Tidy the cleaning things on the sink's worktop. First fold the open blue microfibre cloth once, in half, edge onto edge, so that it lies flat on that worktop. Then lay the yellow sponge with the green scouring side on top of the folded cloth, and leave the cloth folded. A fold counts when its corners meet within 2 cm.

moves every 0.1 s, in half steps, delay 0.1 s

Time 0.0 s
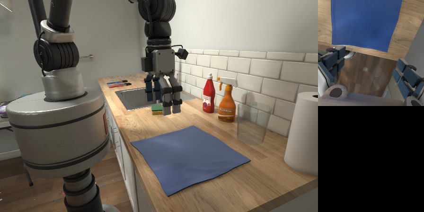C520 R500546372500600500538500408120e442432404

hold
R500496500
R500484500e500484500
R500470500e500468500
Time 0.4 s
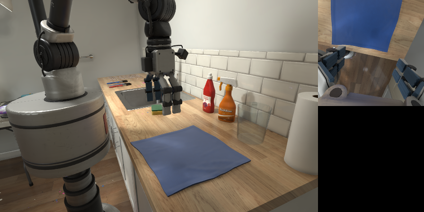C520 R500546372500600500538500407120e442432404

R500454500e500456500
R500446500e497452503
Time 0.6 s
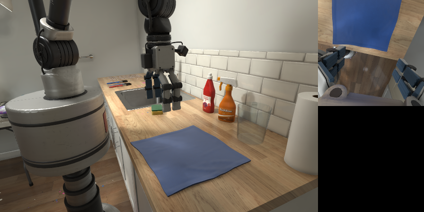C520 R500542372500600500538500407120e442427404

R500444500e495452503
R500452500e498454501
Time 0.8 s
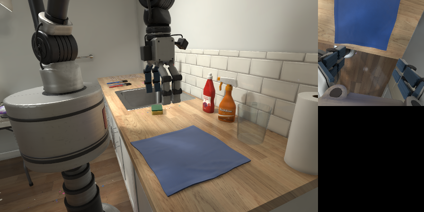C520 R500536372500600500538500407120e442422404

R500458500e500456500
R502458501e502456499
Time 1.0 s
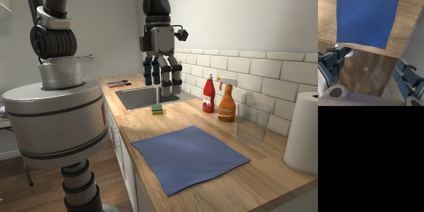C520 R500531372500600500538500407120e442417404

R500456500e502456501
R500456500e500456500
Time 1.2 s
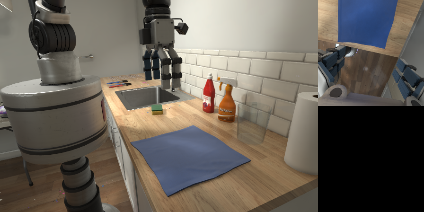C520 R500528372500600500538500407120e442415404

R500456500e500456500
R500458500e500456500
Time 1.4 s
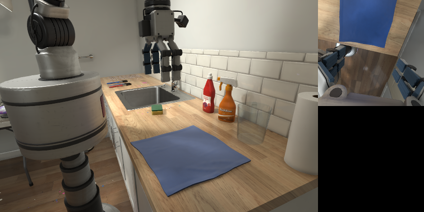C520 R500522372500600500538500407120e442409404

R500462500e502458499
R500476500e507468496
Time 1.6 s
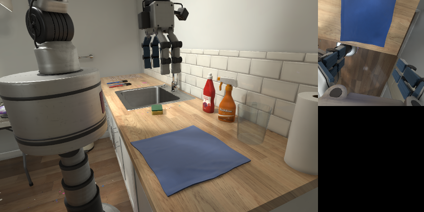C520 R500518372500600500538500407120e442404404

hold
hold
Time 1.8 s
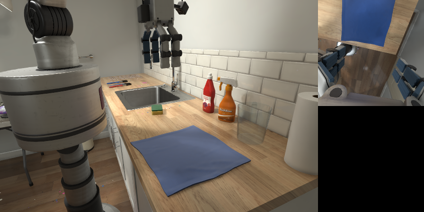C520 R500516372500600500538500407120e443402403

hold
hold
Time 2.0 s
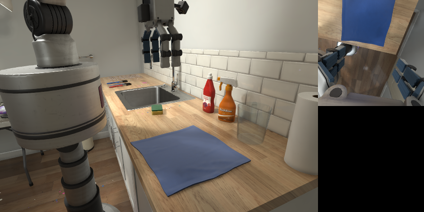C520 R500516372500600500538500407120e443402403

hold
R503524488500506500460
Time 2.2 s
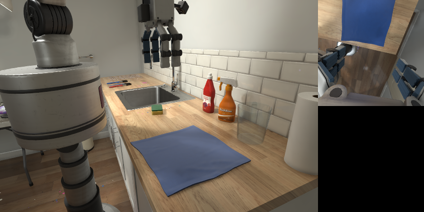C520 R500516372500600500538500407120e442402403

R506552477500512500460
R510580465500516500460
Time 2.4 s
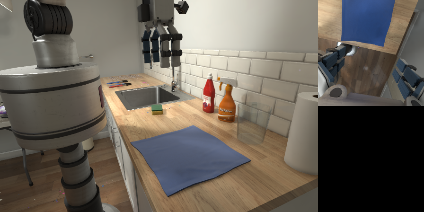C520 R500519371500600500536500407118e445404401

R513588460500520500460
R513592460500520500460
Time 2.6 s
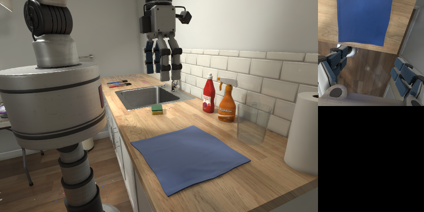C520 R501525368500600500532500405108e448406399

R513592460500522500460
R511592460498520499460
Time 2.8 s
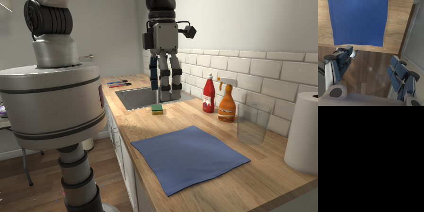C520 R503537363499600501523501403086e456415392

R511592460499520498460
R513592460499520498462
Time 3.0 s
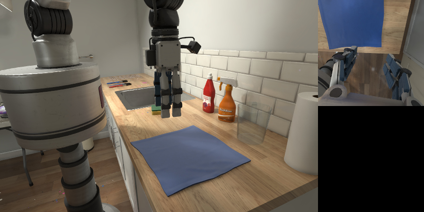C520 R504544360499600500518501402071e458418390

R513592460498522499500
R513590460498522499500
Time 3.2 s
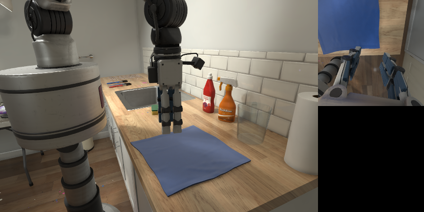C520 R505555355500600500509500400048e464429383

R511590460500520500500
R510578463501518498500
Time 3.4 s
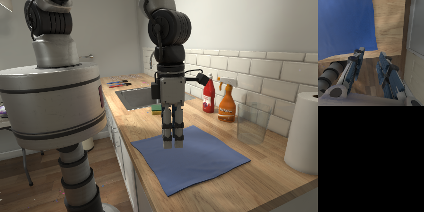C520 R506562352499600500503500400035e465433381

R508562471499514498500
R506534485
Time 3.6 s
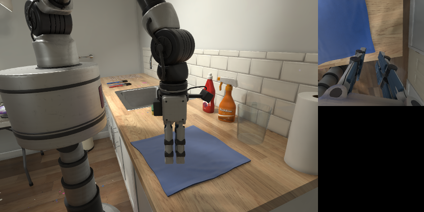C520 R507572348500600501495501400033e468443376

R501512496498502499500
hold
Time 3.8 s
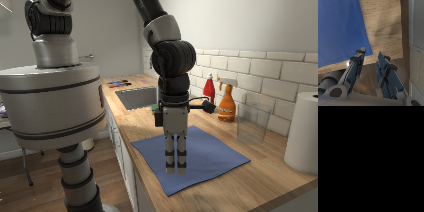C520 R508575347500600500493500400033e469445376

hold
R500500500
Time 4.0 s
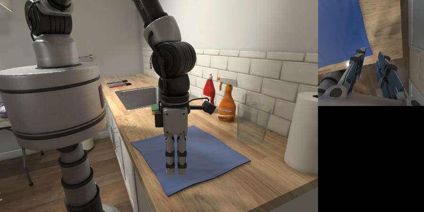C520 R508575347500600500493500400033e469445376

R494514500502500501500
R481536501508500500500
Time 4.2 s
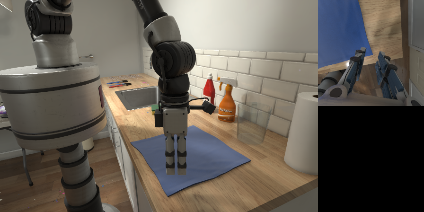C520 R507576347500600500493500400033e469445376

R471560500511500499500
R473570499511500499500
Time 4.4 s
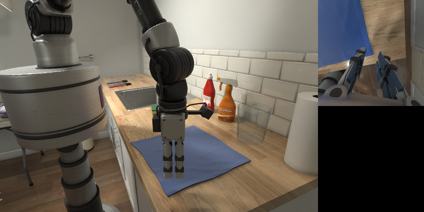C520 R505582347500600504493504400033e468449373

R484566500
R493554502
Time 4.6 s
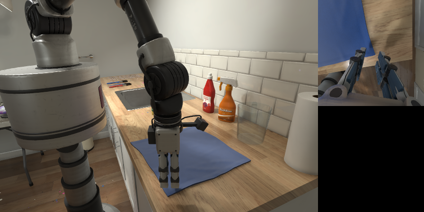C520 R503587347500600506493507400033e469452371

R498540501
R500536500
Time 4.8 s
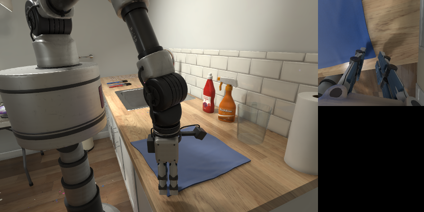C520 R502592347500600507493507400033e469457370

R501528498
R500516500
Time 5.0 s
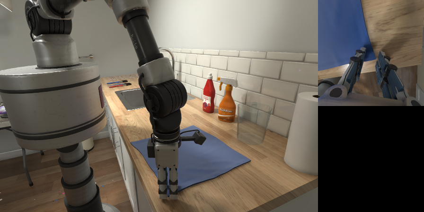C520 R502596347500600507493507400033e470460370

hold
hold
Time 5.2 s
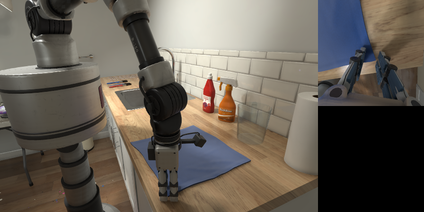C520 R502596347500600507493507400033e470462369

R501502504500500500490
R500502508500500500490
R501502511500500500490
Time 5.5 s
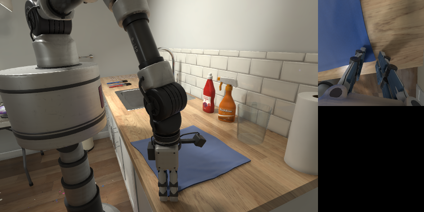C520 R503596347501600507493507400033e470462369

R501502511500500500490
R501504511500500500490
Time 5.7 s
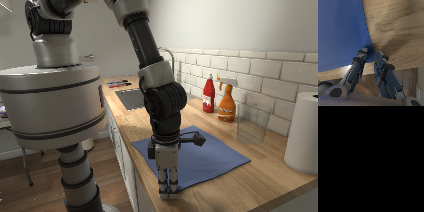C520 R503596348501600507493507400024e470461370

R499504510500500500490
R500504506500500500494
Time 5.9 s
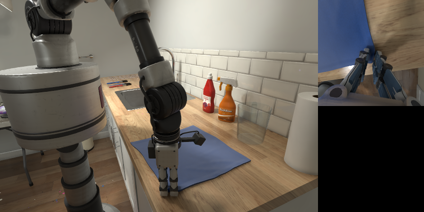C520 R503596349501600507493507400014e471461370

hold
hold
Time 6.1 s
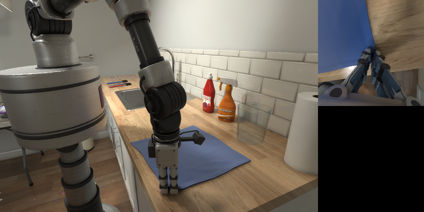C520 R503597350501600507493507400008e471461370

R500502500500500500495
hold
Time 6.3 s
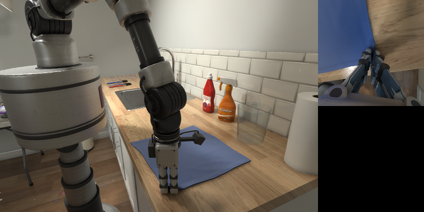C520 R503597350501600507493507400007e471461370

hold
hold
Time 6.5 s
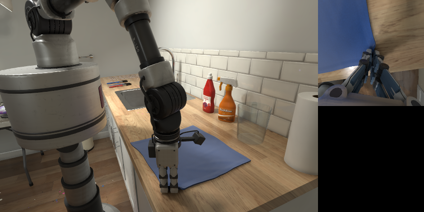C520 R503597350501600507493507401004e471461370

hold
hold
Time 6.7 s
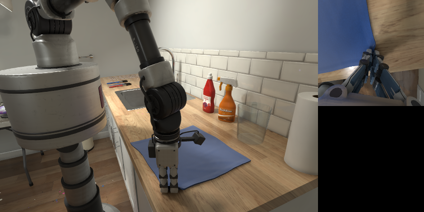C520 R503597350501600507493507401004e471461370

R502478509494500500500
R503454518489498501500
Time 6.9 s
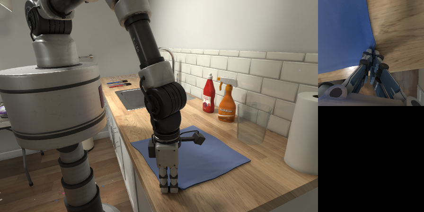C520 R503596350501600507493507400004e471461370

R502436530487496501500
R499436535493492502500
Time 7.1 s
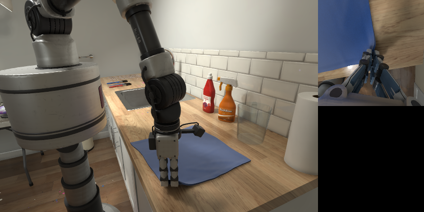C520 R503589353501600502494502400004e471453375

R493438540496486501500
R490442545499480502500
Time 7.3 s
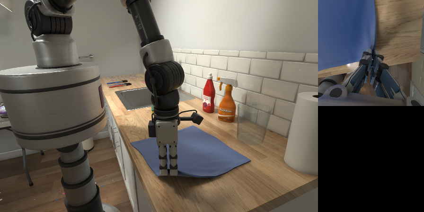C520 R503584356501600500497500400004e471449377

R485448552499474502500
R486454556502472501500
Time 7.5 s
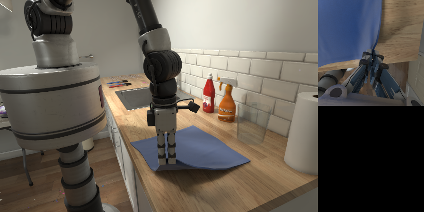C520 R502579360500600500504500400004e470443380

R485462562502468501500
R482468565502468501500
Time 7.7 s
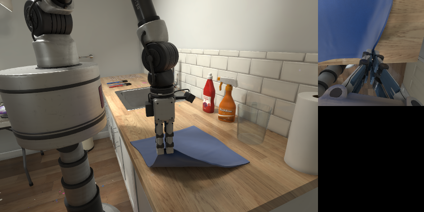C520 R500573368500600500518500402004e469435386

R477474566500466500500
R471478567500466500500
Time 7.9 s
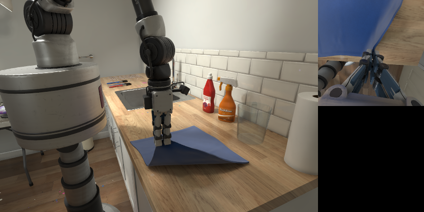C520 R498570375500600500529500404004e469431390

R467486566500464500500
R465492565501464502500
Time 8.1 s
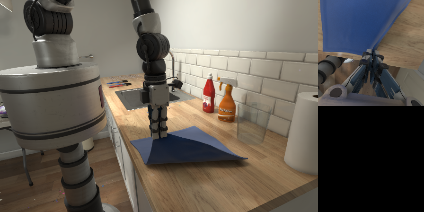C520 R495569381501600499540499408004e468427394

R465500565501464502500
R464506563502464501500
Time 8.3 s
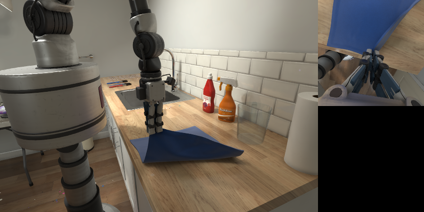C520 R491568388500600500551500414004e469426397

R463514558500468500500
R466516547500472500500
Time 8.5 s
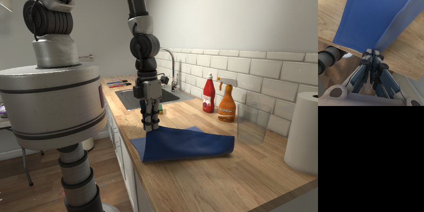C520 R487570394500600500561499421004e470426401

R479512530
R491504510502492501500
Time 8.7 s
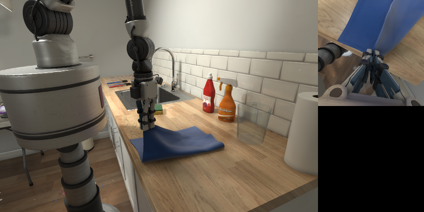C520 R485571397500600499566499425004e471426402

R498500501
hold
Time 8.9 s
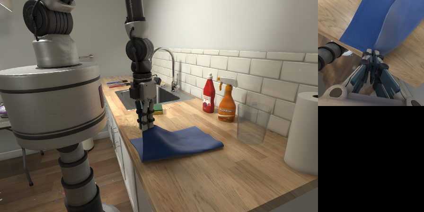C520 R485571398500600500567500426004e471426402

hold
hold
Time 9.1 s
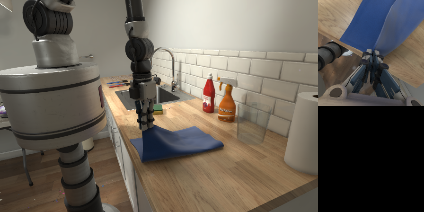C520 R485571398500600500567500426004e471426402

R483498516500490500500
R464494533500482500500
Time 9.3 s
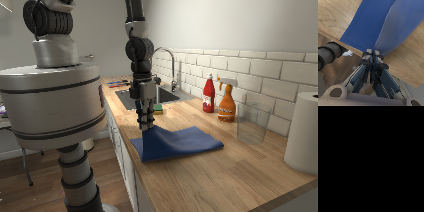C520 R485571398500600500567500426004e471426402

R451492549500480500500
R454492554500484500500
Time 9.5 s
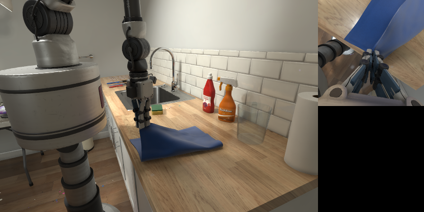C520 R479570403500600500573500432004e470424406

R458496555499488502500
R462498556
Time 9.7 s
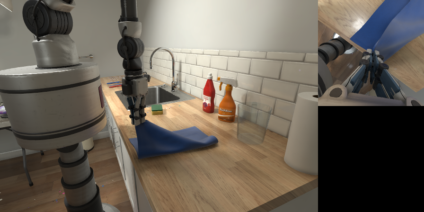C520 R475570409500600500576499435004e471423410

R464500561501498504500
R466502561503500505500
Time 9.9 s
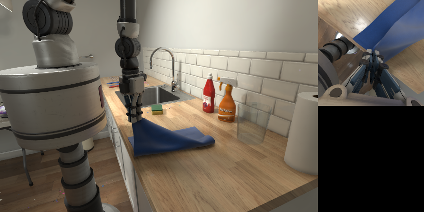C520 R471570415499600499577500436004e472423415

R469508558502500509500
R471514550501500511500
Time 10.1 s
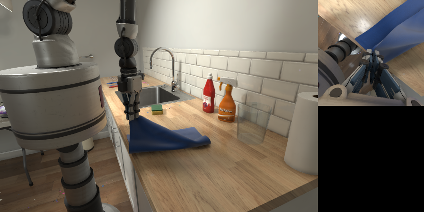C520 R468570421497600500577502436004e473424421

R483512531
hold
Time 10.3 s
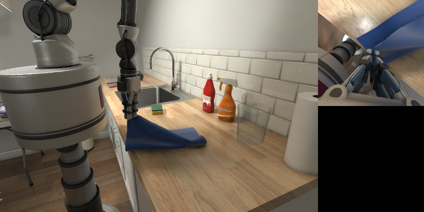C520 R466572425494600500577505436004e474426425

R501500498
R499500498
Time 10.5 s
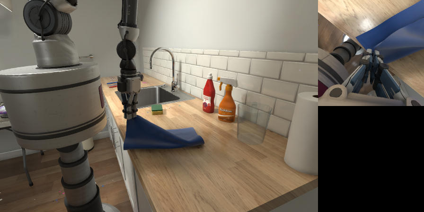C520 R466572425494600500576505436004e474426425

hold
hold
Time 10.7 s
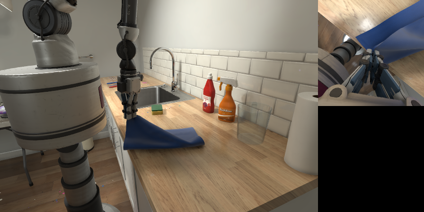C520 R466572425494600500576505436004e474426425

hold
hold
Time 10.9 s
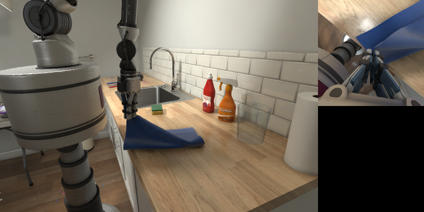C520 R466572425494600500576505436004e474426425

hold
R499502504500502500500
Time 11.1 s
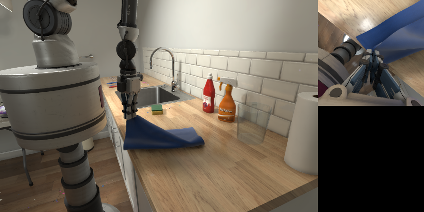C520 R466572425494600500576505436004e474426425

R493514517498512499500
R487528532498524499500
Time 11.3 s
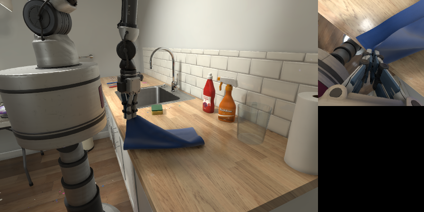C520 R465573426494600500574505433004e475427426

R482540541499530498500
R483546539499530496500
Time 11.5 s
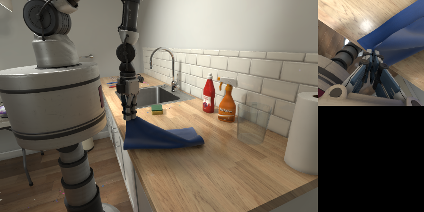C520 R464575429494600499569504428004e476429429

R483548533500526494500
R487544525500522492500
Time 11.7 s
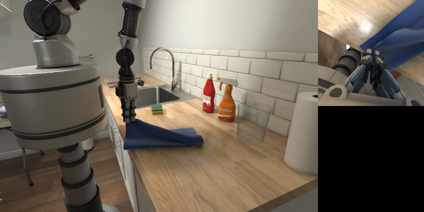C520 R462580433496600499562502421004e479434434

R492528514
R496510505
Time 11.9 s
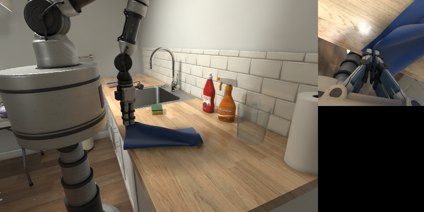C520 R461585435499600499556500417004e482441439

hold
hold
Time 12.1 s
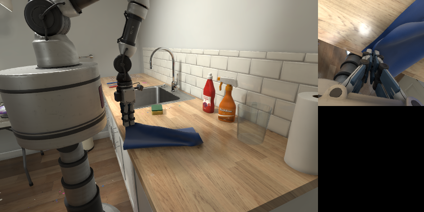C520 R461585435499600500556500417004e482442439

R500500500500502500500
hold
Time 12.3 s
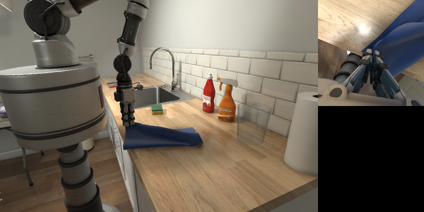C520 R461585435499600500556500417004e482441439

R498506499
R492518500497500503500
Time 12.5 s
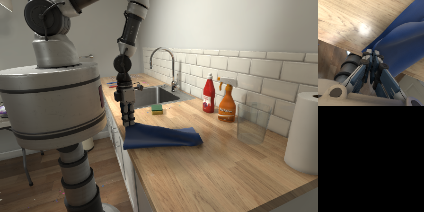C520 R461585435499600500555500417004e482441439

R489528501496502505500
R487532501494502507500
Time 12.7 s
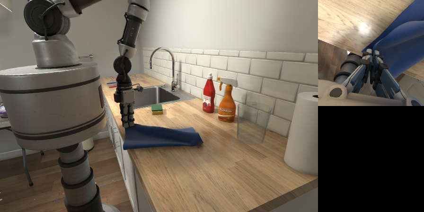C520 R460587435497600499555500417004e483443440

R487524501496502507530
R492512500497500503500
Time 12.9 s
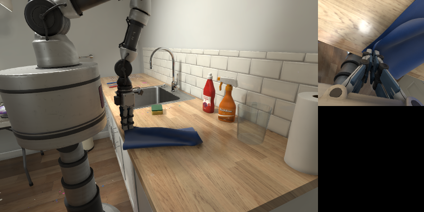C520 R458591435494600497554500416005e484448442

R498504499
hold
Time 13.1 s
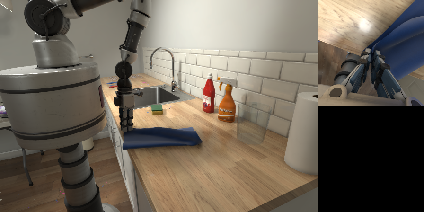C520 R458591435494600496554500416013e485448443

hold
hold
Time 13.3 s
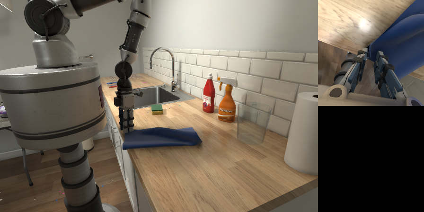C520 R458592435494600496554500416033e485449443

hold
hold
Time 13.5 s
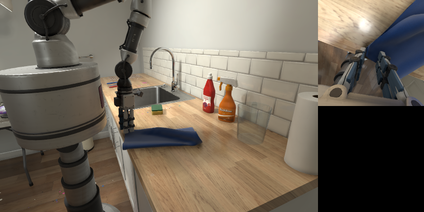C520 R458591435494600496554500416034e485449443

R496498507499500504500
R487494525492500512500
R480494540490500514500
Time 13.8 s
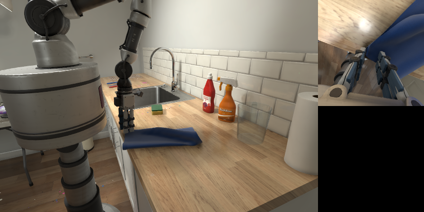C520 R458591436493600495554500416034e483448446

R477504544493500510500
R478516533
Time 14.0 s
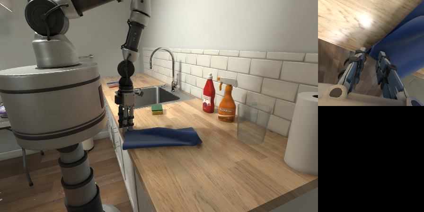C520 R455591441488599491554500416034e481448454

R484526519
R493526510
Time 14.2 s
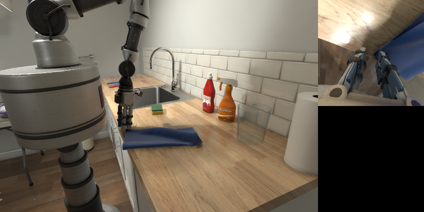C520 R453593444486599491554500416034e480451458

hold
hold
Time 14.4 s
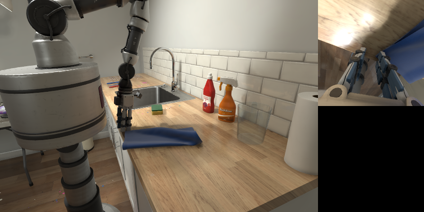C520 R453595444486599491554500416034e481452459

R500504500
hold
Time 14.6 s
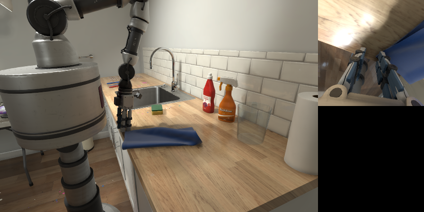C520 R453595445487599491554500416034e481452459

R502500501
R504478499504500501500
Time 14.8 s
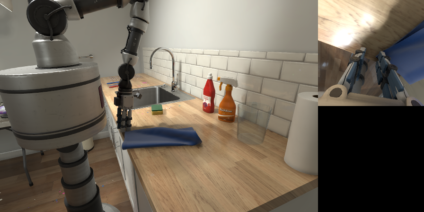C520 R453595445487599491554499416034e481452459

R513450499508500500500
R533434495510508494500
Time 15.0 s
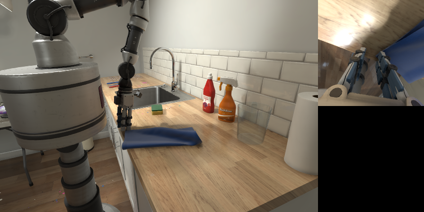C520 R454591445487599493554501416034e480447456

R557432491507518490500
R578448489504536487500
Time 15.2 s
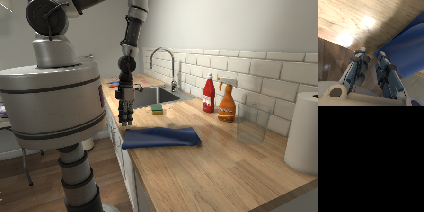C520 R458584444490599497550502413034e478439450

R593464488502552484500
R600480484502562486500
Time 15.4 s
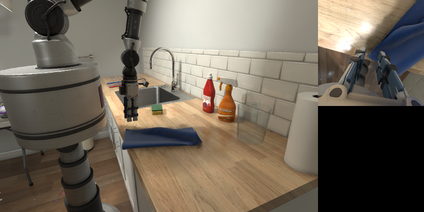C520 R465580443493600498539501408034e477436448

R602486483501562490500
R607492482500560494500
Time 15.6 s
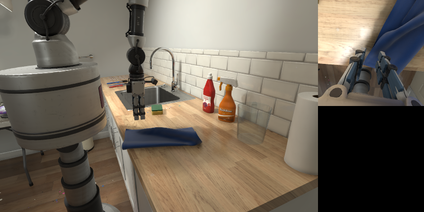C520 R478578441498600500513500401034e477432440

R611498483499556496500
R614500480501554498500
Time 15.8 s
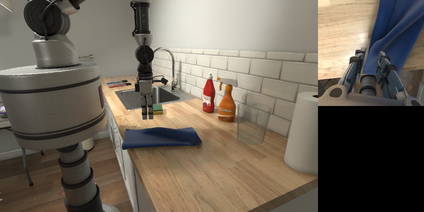C520 R486578439499600500498500400034e477432439

R615500476501554498500
R611502473500552500500
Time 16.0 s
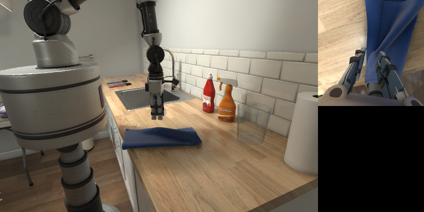C520 R500578436500600500474500403034e479434434

R611502475498550499500
R611504475498546499500
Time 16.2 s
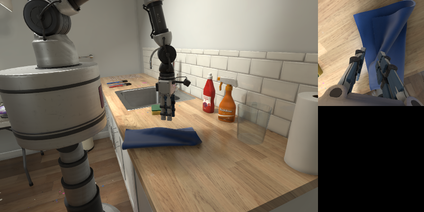C520 R511578434499600500458500409034e481438431

R611504473499544498500
R597506473501538498500
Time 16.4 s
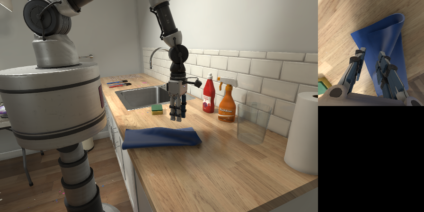C520 R520578432499600500447499415034e483440430

R579504478501528498500
R547502488501516498500
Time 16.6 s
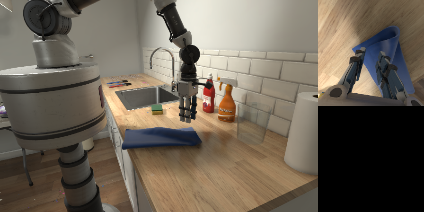C520 R531579429499600500435500424034e486447427

hold
R502500499499502498500
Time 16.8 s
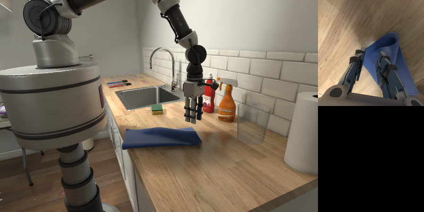C520 R533579428499600500433500426034e486448427

R500500500
hold
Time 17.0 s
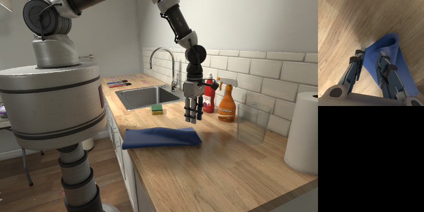C520 R534579428500600500433500426034e486448427

hold
R482526503497498503500
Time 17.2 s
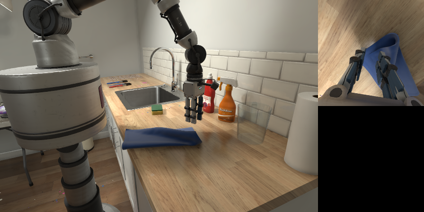C520 R534579428500600500433500426034e486448427

R469550508494498507500
R469564508494498507500
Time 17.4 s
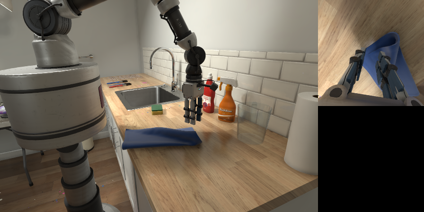C520 R531582428499600499433498425034e486448427

R488554505
R496548501
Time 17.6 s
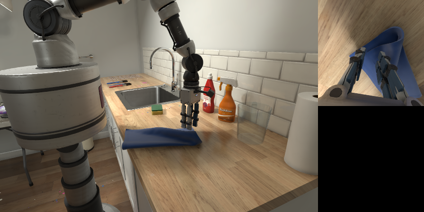C520 R529590429497600497434495425034e488455429

R498540499
R498526499
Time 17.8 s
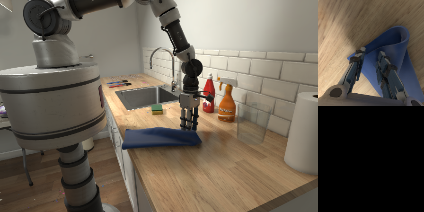C520 R528594429497600497434495425034e489459429

R500510500500500500491
R499500498
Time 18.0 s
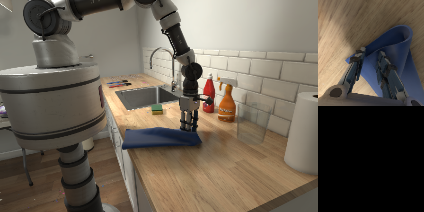C520 R529595429497600496434495425033e490460429

R495500495500500500490
R494502492500500500490
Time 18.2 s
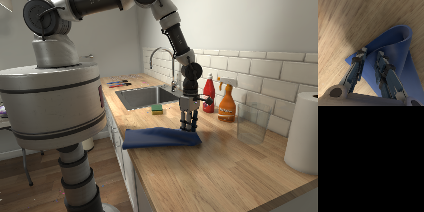C520 R528595429496600496434495425023e490460429

R494502492500500500490
R494502492500500500490
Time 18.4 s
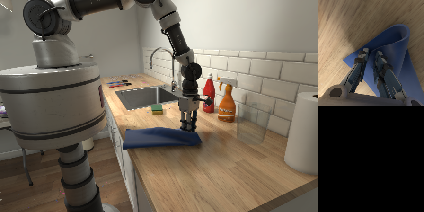C520 R527595428496600496434495425014e490459429

R494502492500500500494
hold
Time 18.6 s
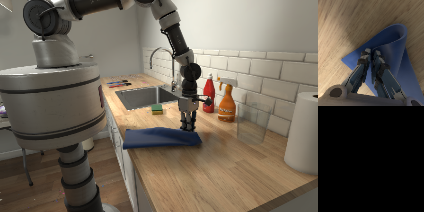C520 R527595427496600496434495425006e489459428

hold
hold
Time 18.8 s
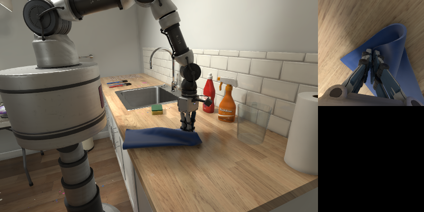C520 R527595427496600496434495425006e489459428

R500500500500500500495
hold
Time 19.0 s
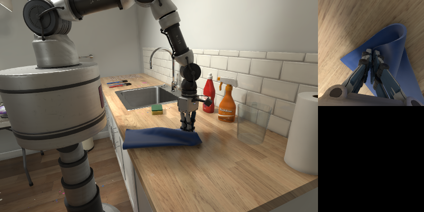C520 R527595427496600496434495425005e489459428

hold
R500502500
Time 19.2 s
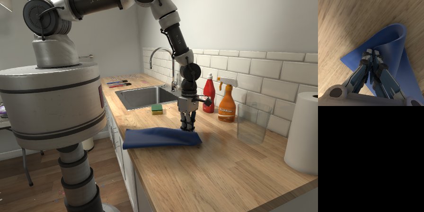C520 R527595427496600496434495425003e489459428

hold
hold
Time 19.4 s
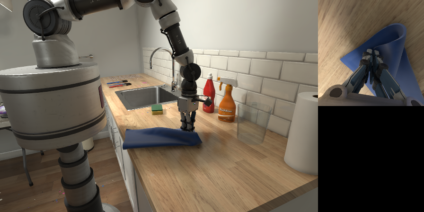C520 R527595427496600496434495425003e489459428

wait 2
R495476495503500497500
R490452491506500493500
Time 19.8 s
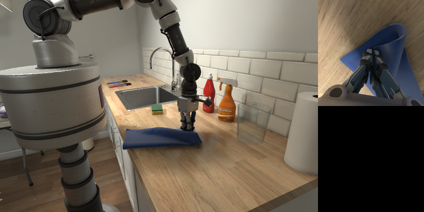C520 R526595427496600497434495425003e489458427

R493434496506500493500
R498432508
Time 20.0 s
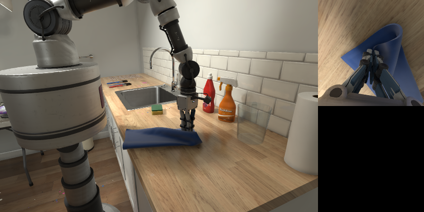C520 R525589426499600499434499425003e487451426

R506442531502500501500
R510460546
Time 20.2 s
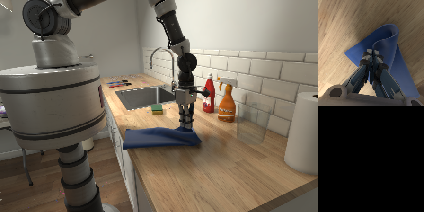C520 R525582427500600500434500425003e485445427

R514488554
R517508552
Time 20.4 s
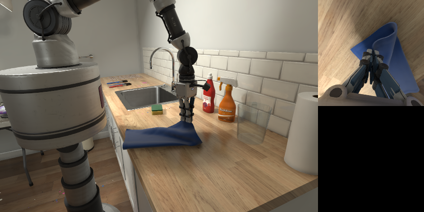C520 R526579432500600500434500425003e485445431

R509516534
R504508514
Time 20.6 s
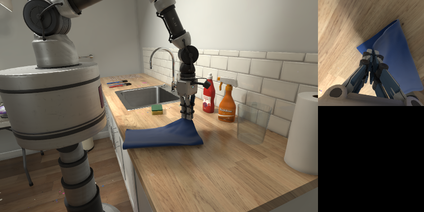C520 R528580436500600500434499425003e485446432

hold
hold
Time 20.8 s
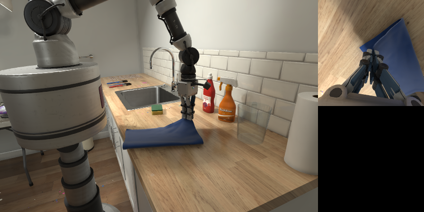C520 R528581438500600500434500425003e485447434

hold
R503514503
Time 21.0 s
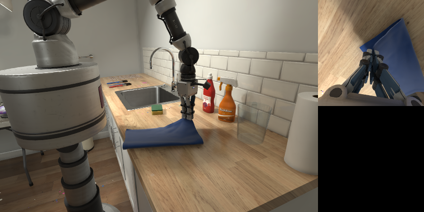C520 R528581438500600500434500425003e485447433

R505528505
R506538508
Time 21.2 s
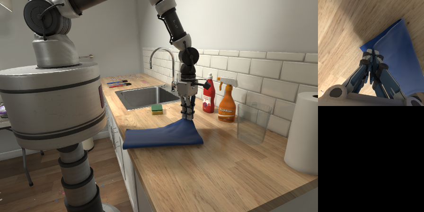C520 R529582438500600500434500425003e486449434

R508538508
R506536508
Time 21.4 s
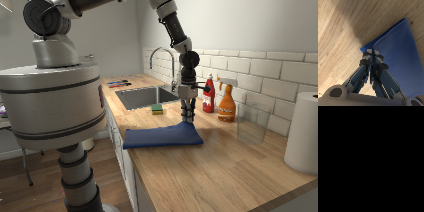C520 R529585439500600500434500425003e487451434

R504534507501500498531
R503522505
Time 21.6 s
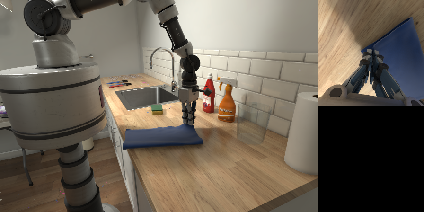C520 R530590440500600500434500425003e488456435

hold
hold
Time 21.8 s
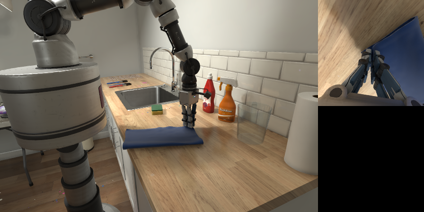C520 R530592440500600500434500425013e488457435

hold
hold
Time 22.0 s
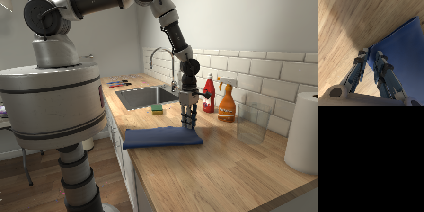C520 R530592440500600500434500425030e488457435

R504500501
R513496514
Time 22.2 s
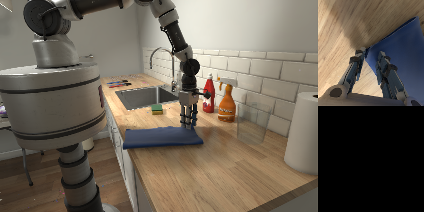C520 R530592440500600500434500425034e488457435

R522496525
R525502530
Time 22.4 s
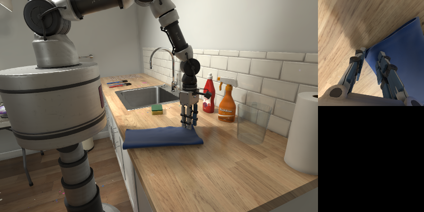C520 R532591442500600500434501425034e488458437

R522514525
R514522516
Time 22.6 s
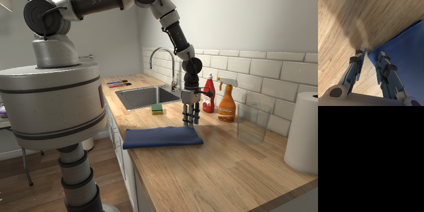C520 R534592445500600500434500425034e489460438

R510524509
R517516513
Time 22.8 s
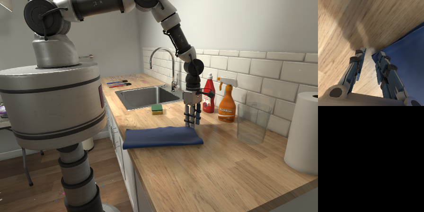C520 R536594446500600500434500425034e489462439

R528506518
R537502523500500500500
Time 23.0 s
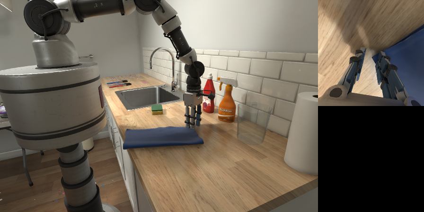C520 R537595447500600500434500425034e489464439

R536504520
R523502513
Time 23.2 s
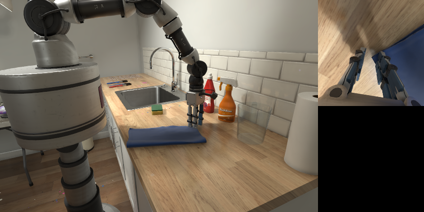C520 R541595450500600500434499425034e490469441

R509502505
hold
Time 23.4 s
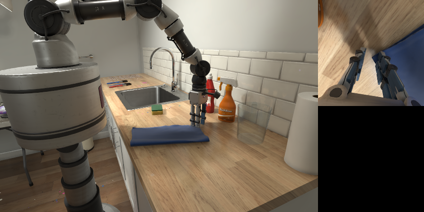C520 R543595451499600500434499425034e490470441

hold
hold
R497476503
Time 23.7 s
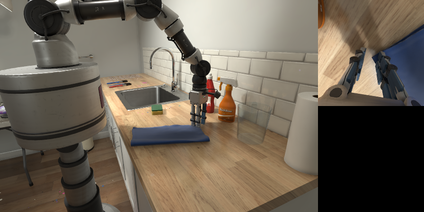C520 R543595451500600500434500425034e490470441

R492448508500502500540
R477430525501506498540
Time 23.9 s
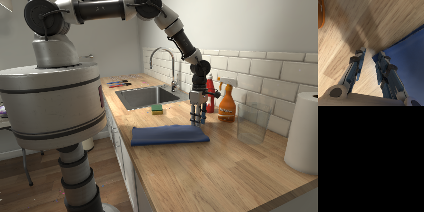C520 R543594451500600500434500425034e490468441

R458434540500512500540
R440450560500522500540
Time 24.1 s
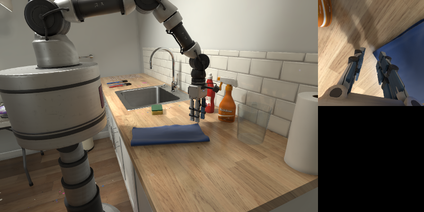C520 R541587453500600500432500426041e488461442

R431464570499532502540
R420478577499538502536
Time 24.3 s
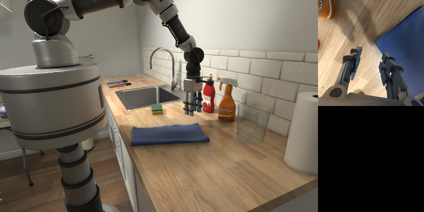C520 R534581460501600500426500433062e484450448

R420484577500540500500
R420492577502540501500
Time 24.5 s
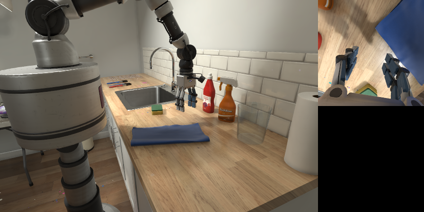C520 R526578468500600499417500444080e480446454

R421496575502538501500
R419500575501536502500
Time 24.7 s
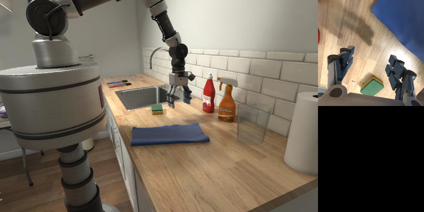C520 R520578474501600500412501453092e478444457

R417500574499536502500
R417500574499536502500
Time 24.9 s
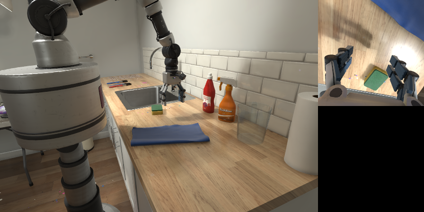C520 R510578483500600500405500468093e473442465

R418500571500536500500
R428500563502530501500
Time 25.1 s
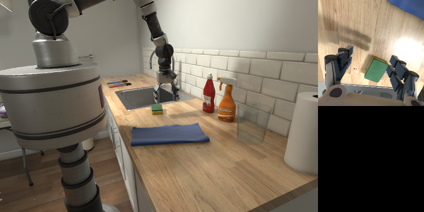C520 R501578491501600499402500480093e468440471

R442500550502524501500
R467500528501514502500
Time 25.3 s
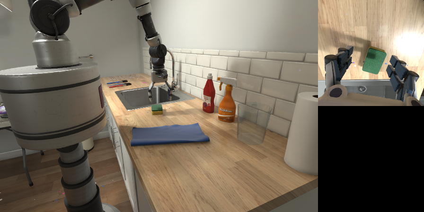C520 R494578497501600500400501490093e465440475

R487500511
hold
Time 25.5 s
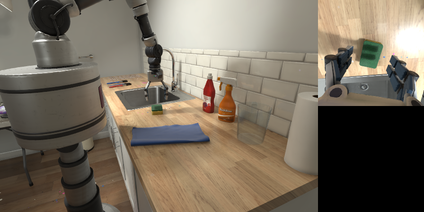C520 R492578499501600500400501495093e464439476

R502500499500500500500
hold
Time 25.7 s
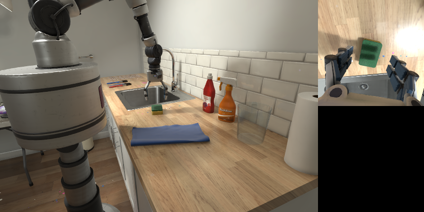C520 R491578500500600500400500495093e464440476

R500500500
hold
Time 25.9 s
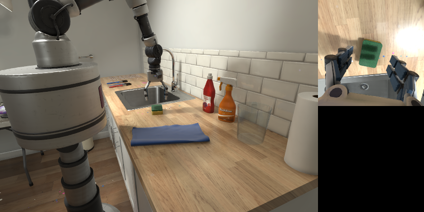C520 R492578499500600500400500495093e464440476

R500512506
R499534518
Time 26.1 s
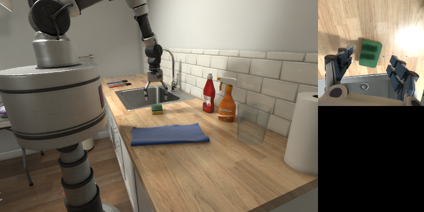C520 R492578499500600500400500495093e464440476

R498554522
R500564516
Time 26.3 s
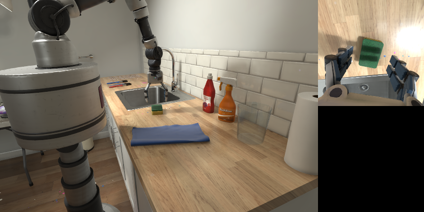C520 R491583502500600499400500495093e465445479

R500562506
R500554500
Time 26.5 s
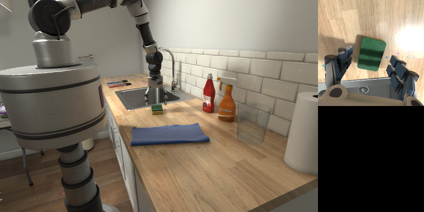C520 R491590503500600499400500495093e466451481

R500538500
R500520500
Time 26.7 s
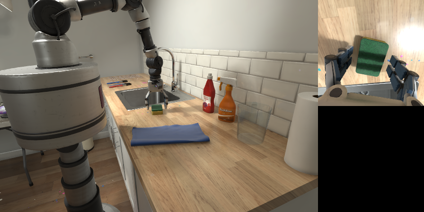C520 R491594503500600499400500495093e467455482

hold
hold
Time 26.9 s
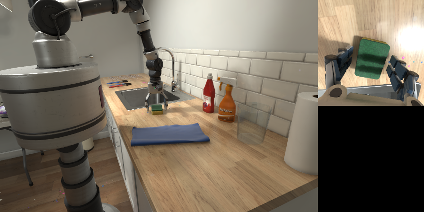C520 R491595503500600500400500495093e467455482

R500500500500500500460
R500500500500500500460
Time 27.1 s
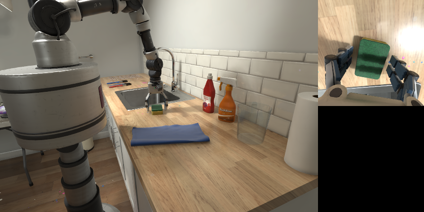C520 R491595503500600500400500495093e467455482

R500500500500500500460
R500500500500500500464
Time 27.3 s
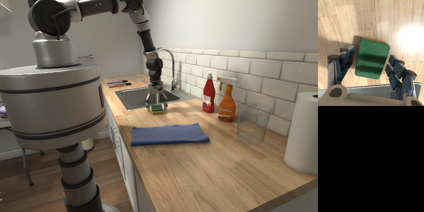C520 R491595503500600500400500495081e467455482

hold
hold
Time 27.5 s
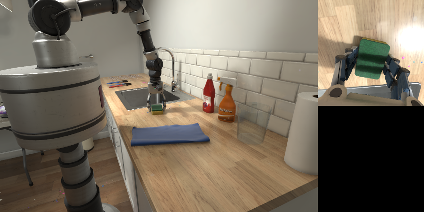C520 R491595503500600500400500495063e467455482

hold
hold
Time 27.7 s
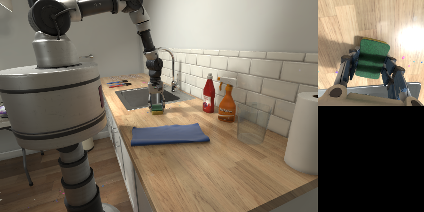C520 R491595503500600500400500495055e467455482

hold
hold
R501474496500500500496
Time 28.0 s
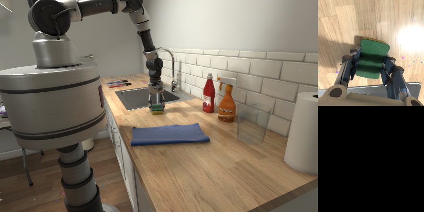C520 R491595503500600500400500495055e467455482

R502450486
R509438461
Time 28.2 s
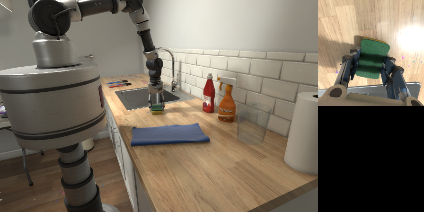C520 R492592503500600500400500495054e466451480

R512450433
R518464412
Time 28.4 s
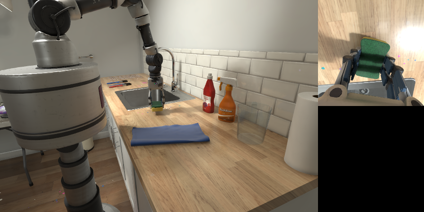C520 R492586498500600500400500495053e467445476

R519476403
R518484397
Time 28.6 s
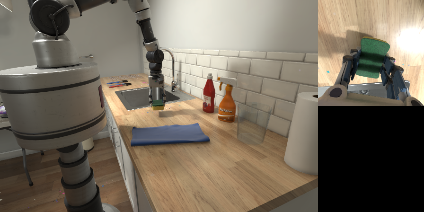C520 R494583489500600500400500495053e470441470

R518488397
R519494395
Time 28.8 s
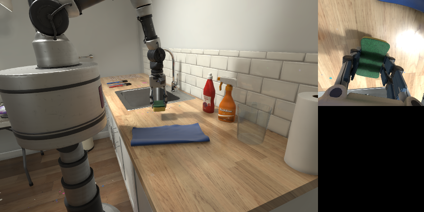C520 R496581478500600500400500495053e473439463

R520498398
R521502396
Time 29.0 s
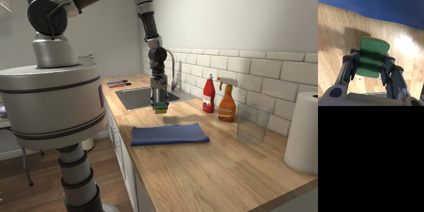C520 R498580468500600500400500495053e476438456

R519504395
R519508395
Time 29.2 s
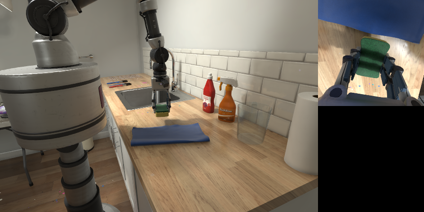C520 R499581460500600500400500495053e477438452

R518512397
R520518400
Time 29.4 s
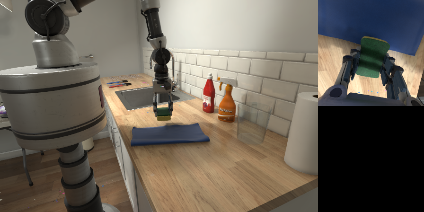C520 R502582447500600500400500495053e481438440

R519522408
R512530433
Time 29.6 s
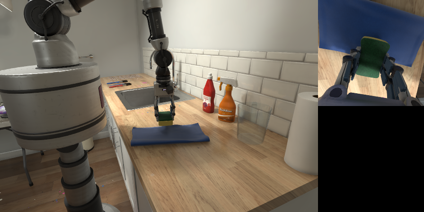C520 R503583437500600500400500495053e483440433

R507536458
R505540481
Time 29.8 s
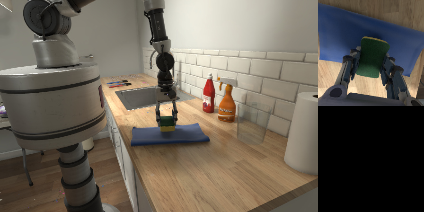C520 R504586431500600500400500495053e484442430

R503540490
R501526496
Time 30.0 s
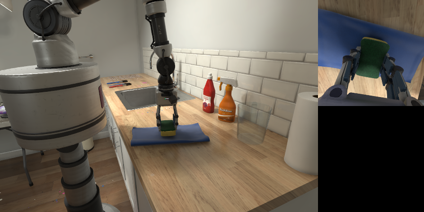C520 R505590429500600500400500495053e485446428

hold
hold
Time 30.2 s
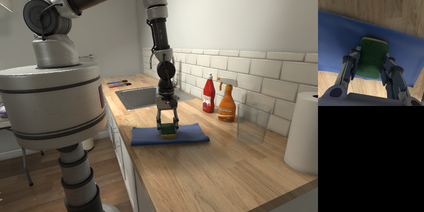C520 R505593429500600500400500495053e486448428

R500502500
hold
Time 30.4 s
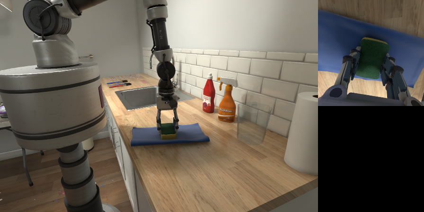C520 R505593429500600500400500495053e486448428

R500502500500500500529
hold
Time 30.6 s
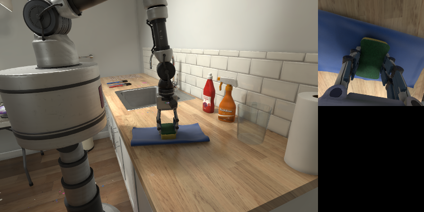C520 R505593429500600500400500495053e486448428

hold
hold
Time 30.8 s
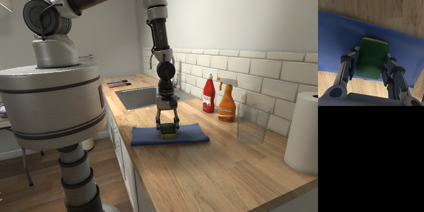C520 R505593429500600500400500495062e486449428

hold
hold
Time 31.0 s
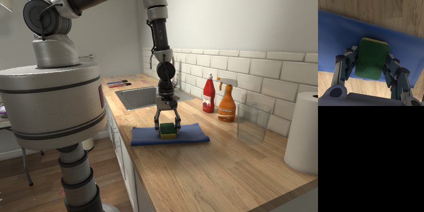C520 R505593429500600500400500495076e486449428

hold
hold
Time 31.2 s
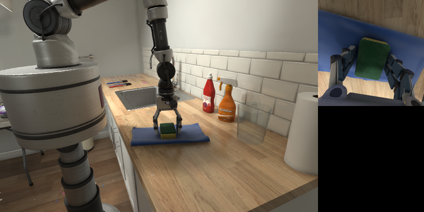C520 R505593429500600500400500495082e486449428

R502486501
R500462500
R500438500
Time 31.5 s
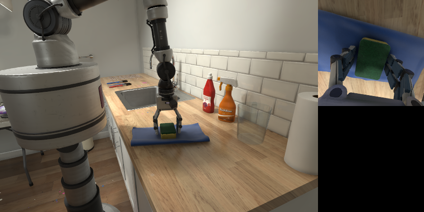C520 R505591429500600500400500495082e485446428

R496424499
R494416500
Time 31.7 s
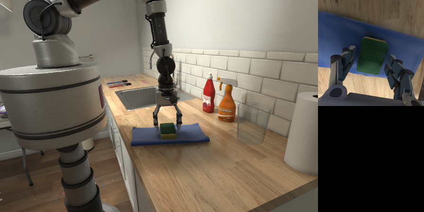C520 R505584429500600500400500495082e482439428

R484412500
R479416500
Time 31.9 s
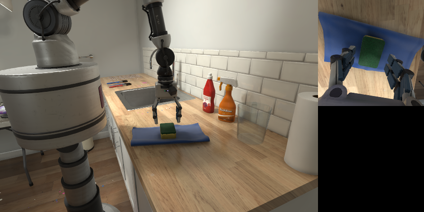C520 R504576429501600500400501495082e478431428

R475428499
R482452499
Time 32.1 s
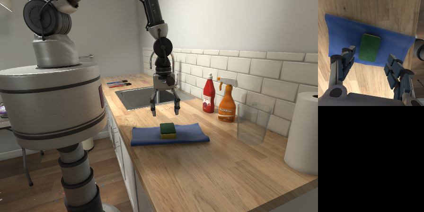C520 R502569429501600500400501495082e475427428

R490478499
R498496499
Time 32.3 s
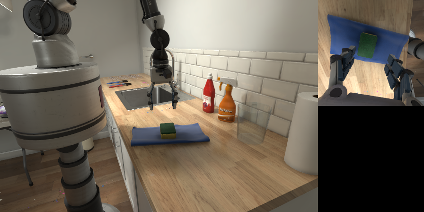C520 R500563429501600500400501495082e471422428

hold
hold
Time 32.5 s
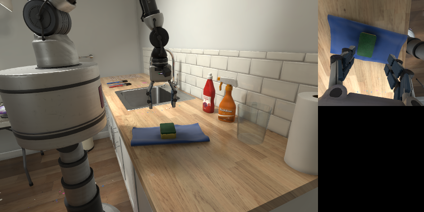C520 R500563428500600500400500495082e471422428

hold
hold
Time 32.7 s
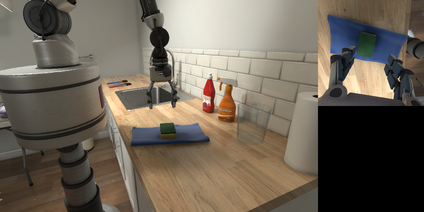C520 R500563428500600500400500495082e471422428

hold
hold
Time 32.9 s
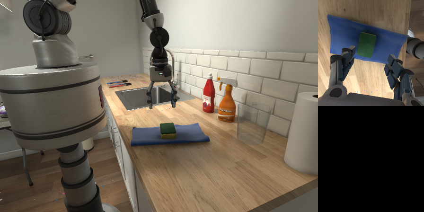C520 R500563428500600500400500495082e471422428

hold
hold
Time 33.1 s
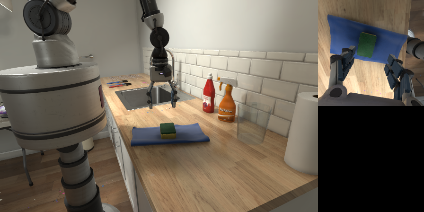C520 R500563428500600500400500495082e471422428

hold
hold
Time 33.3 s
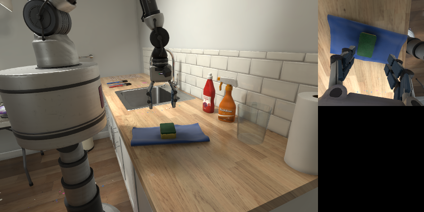C520 R500563428500600500400500495082e471422428

done
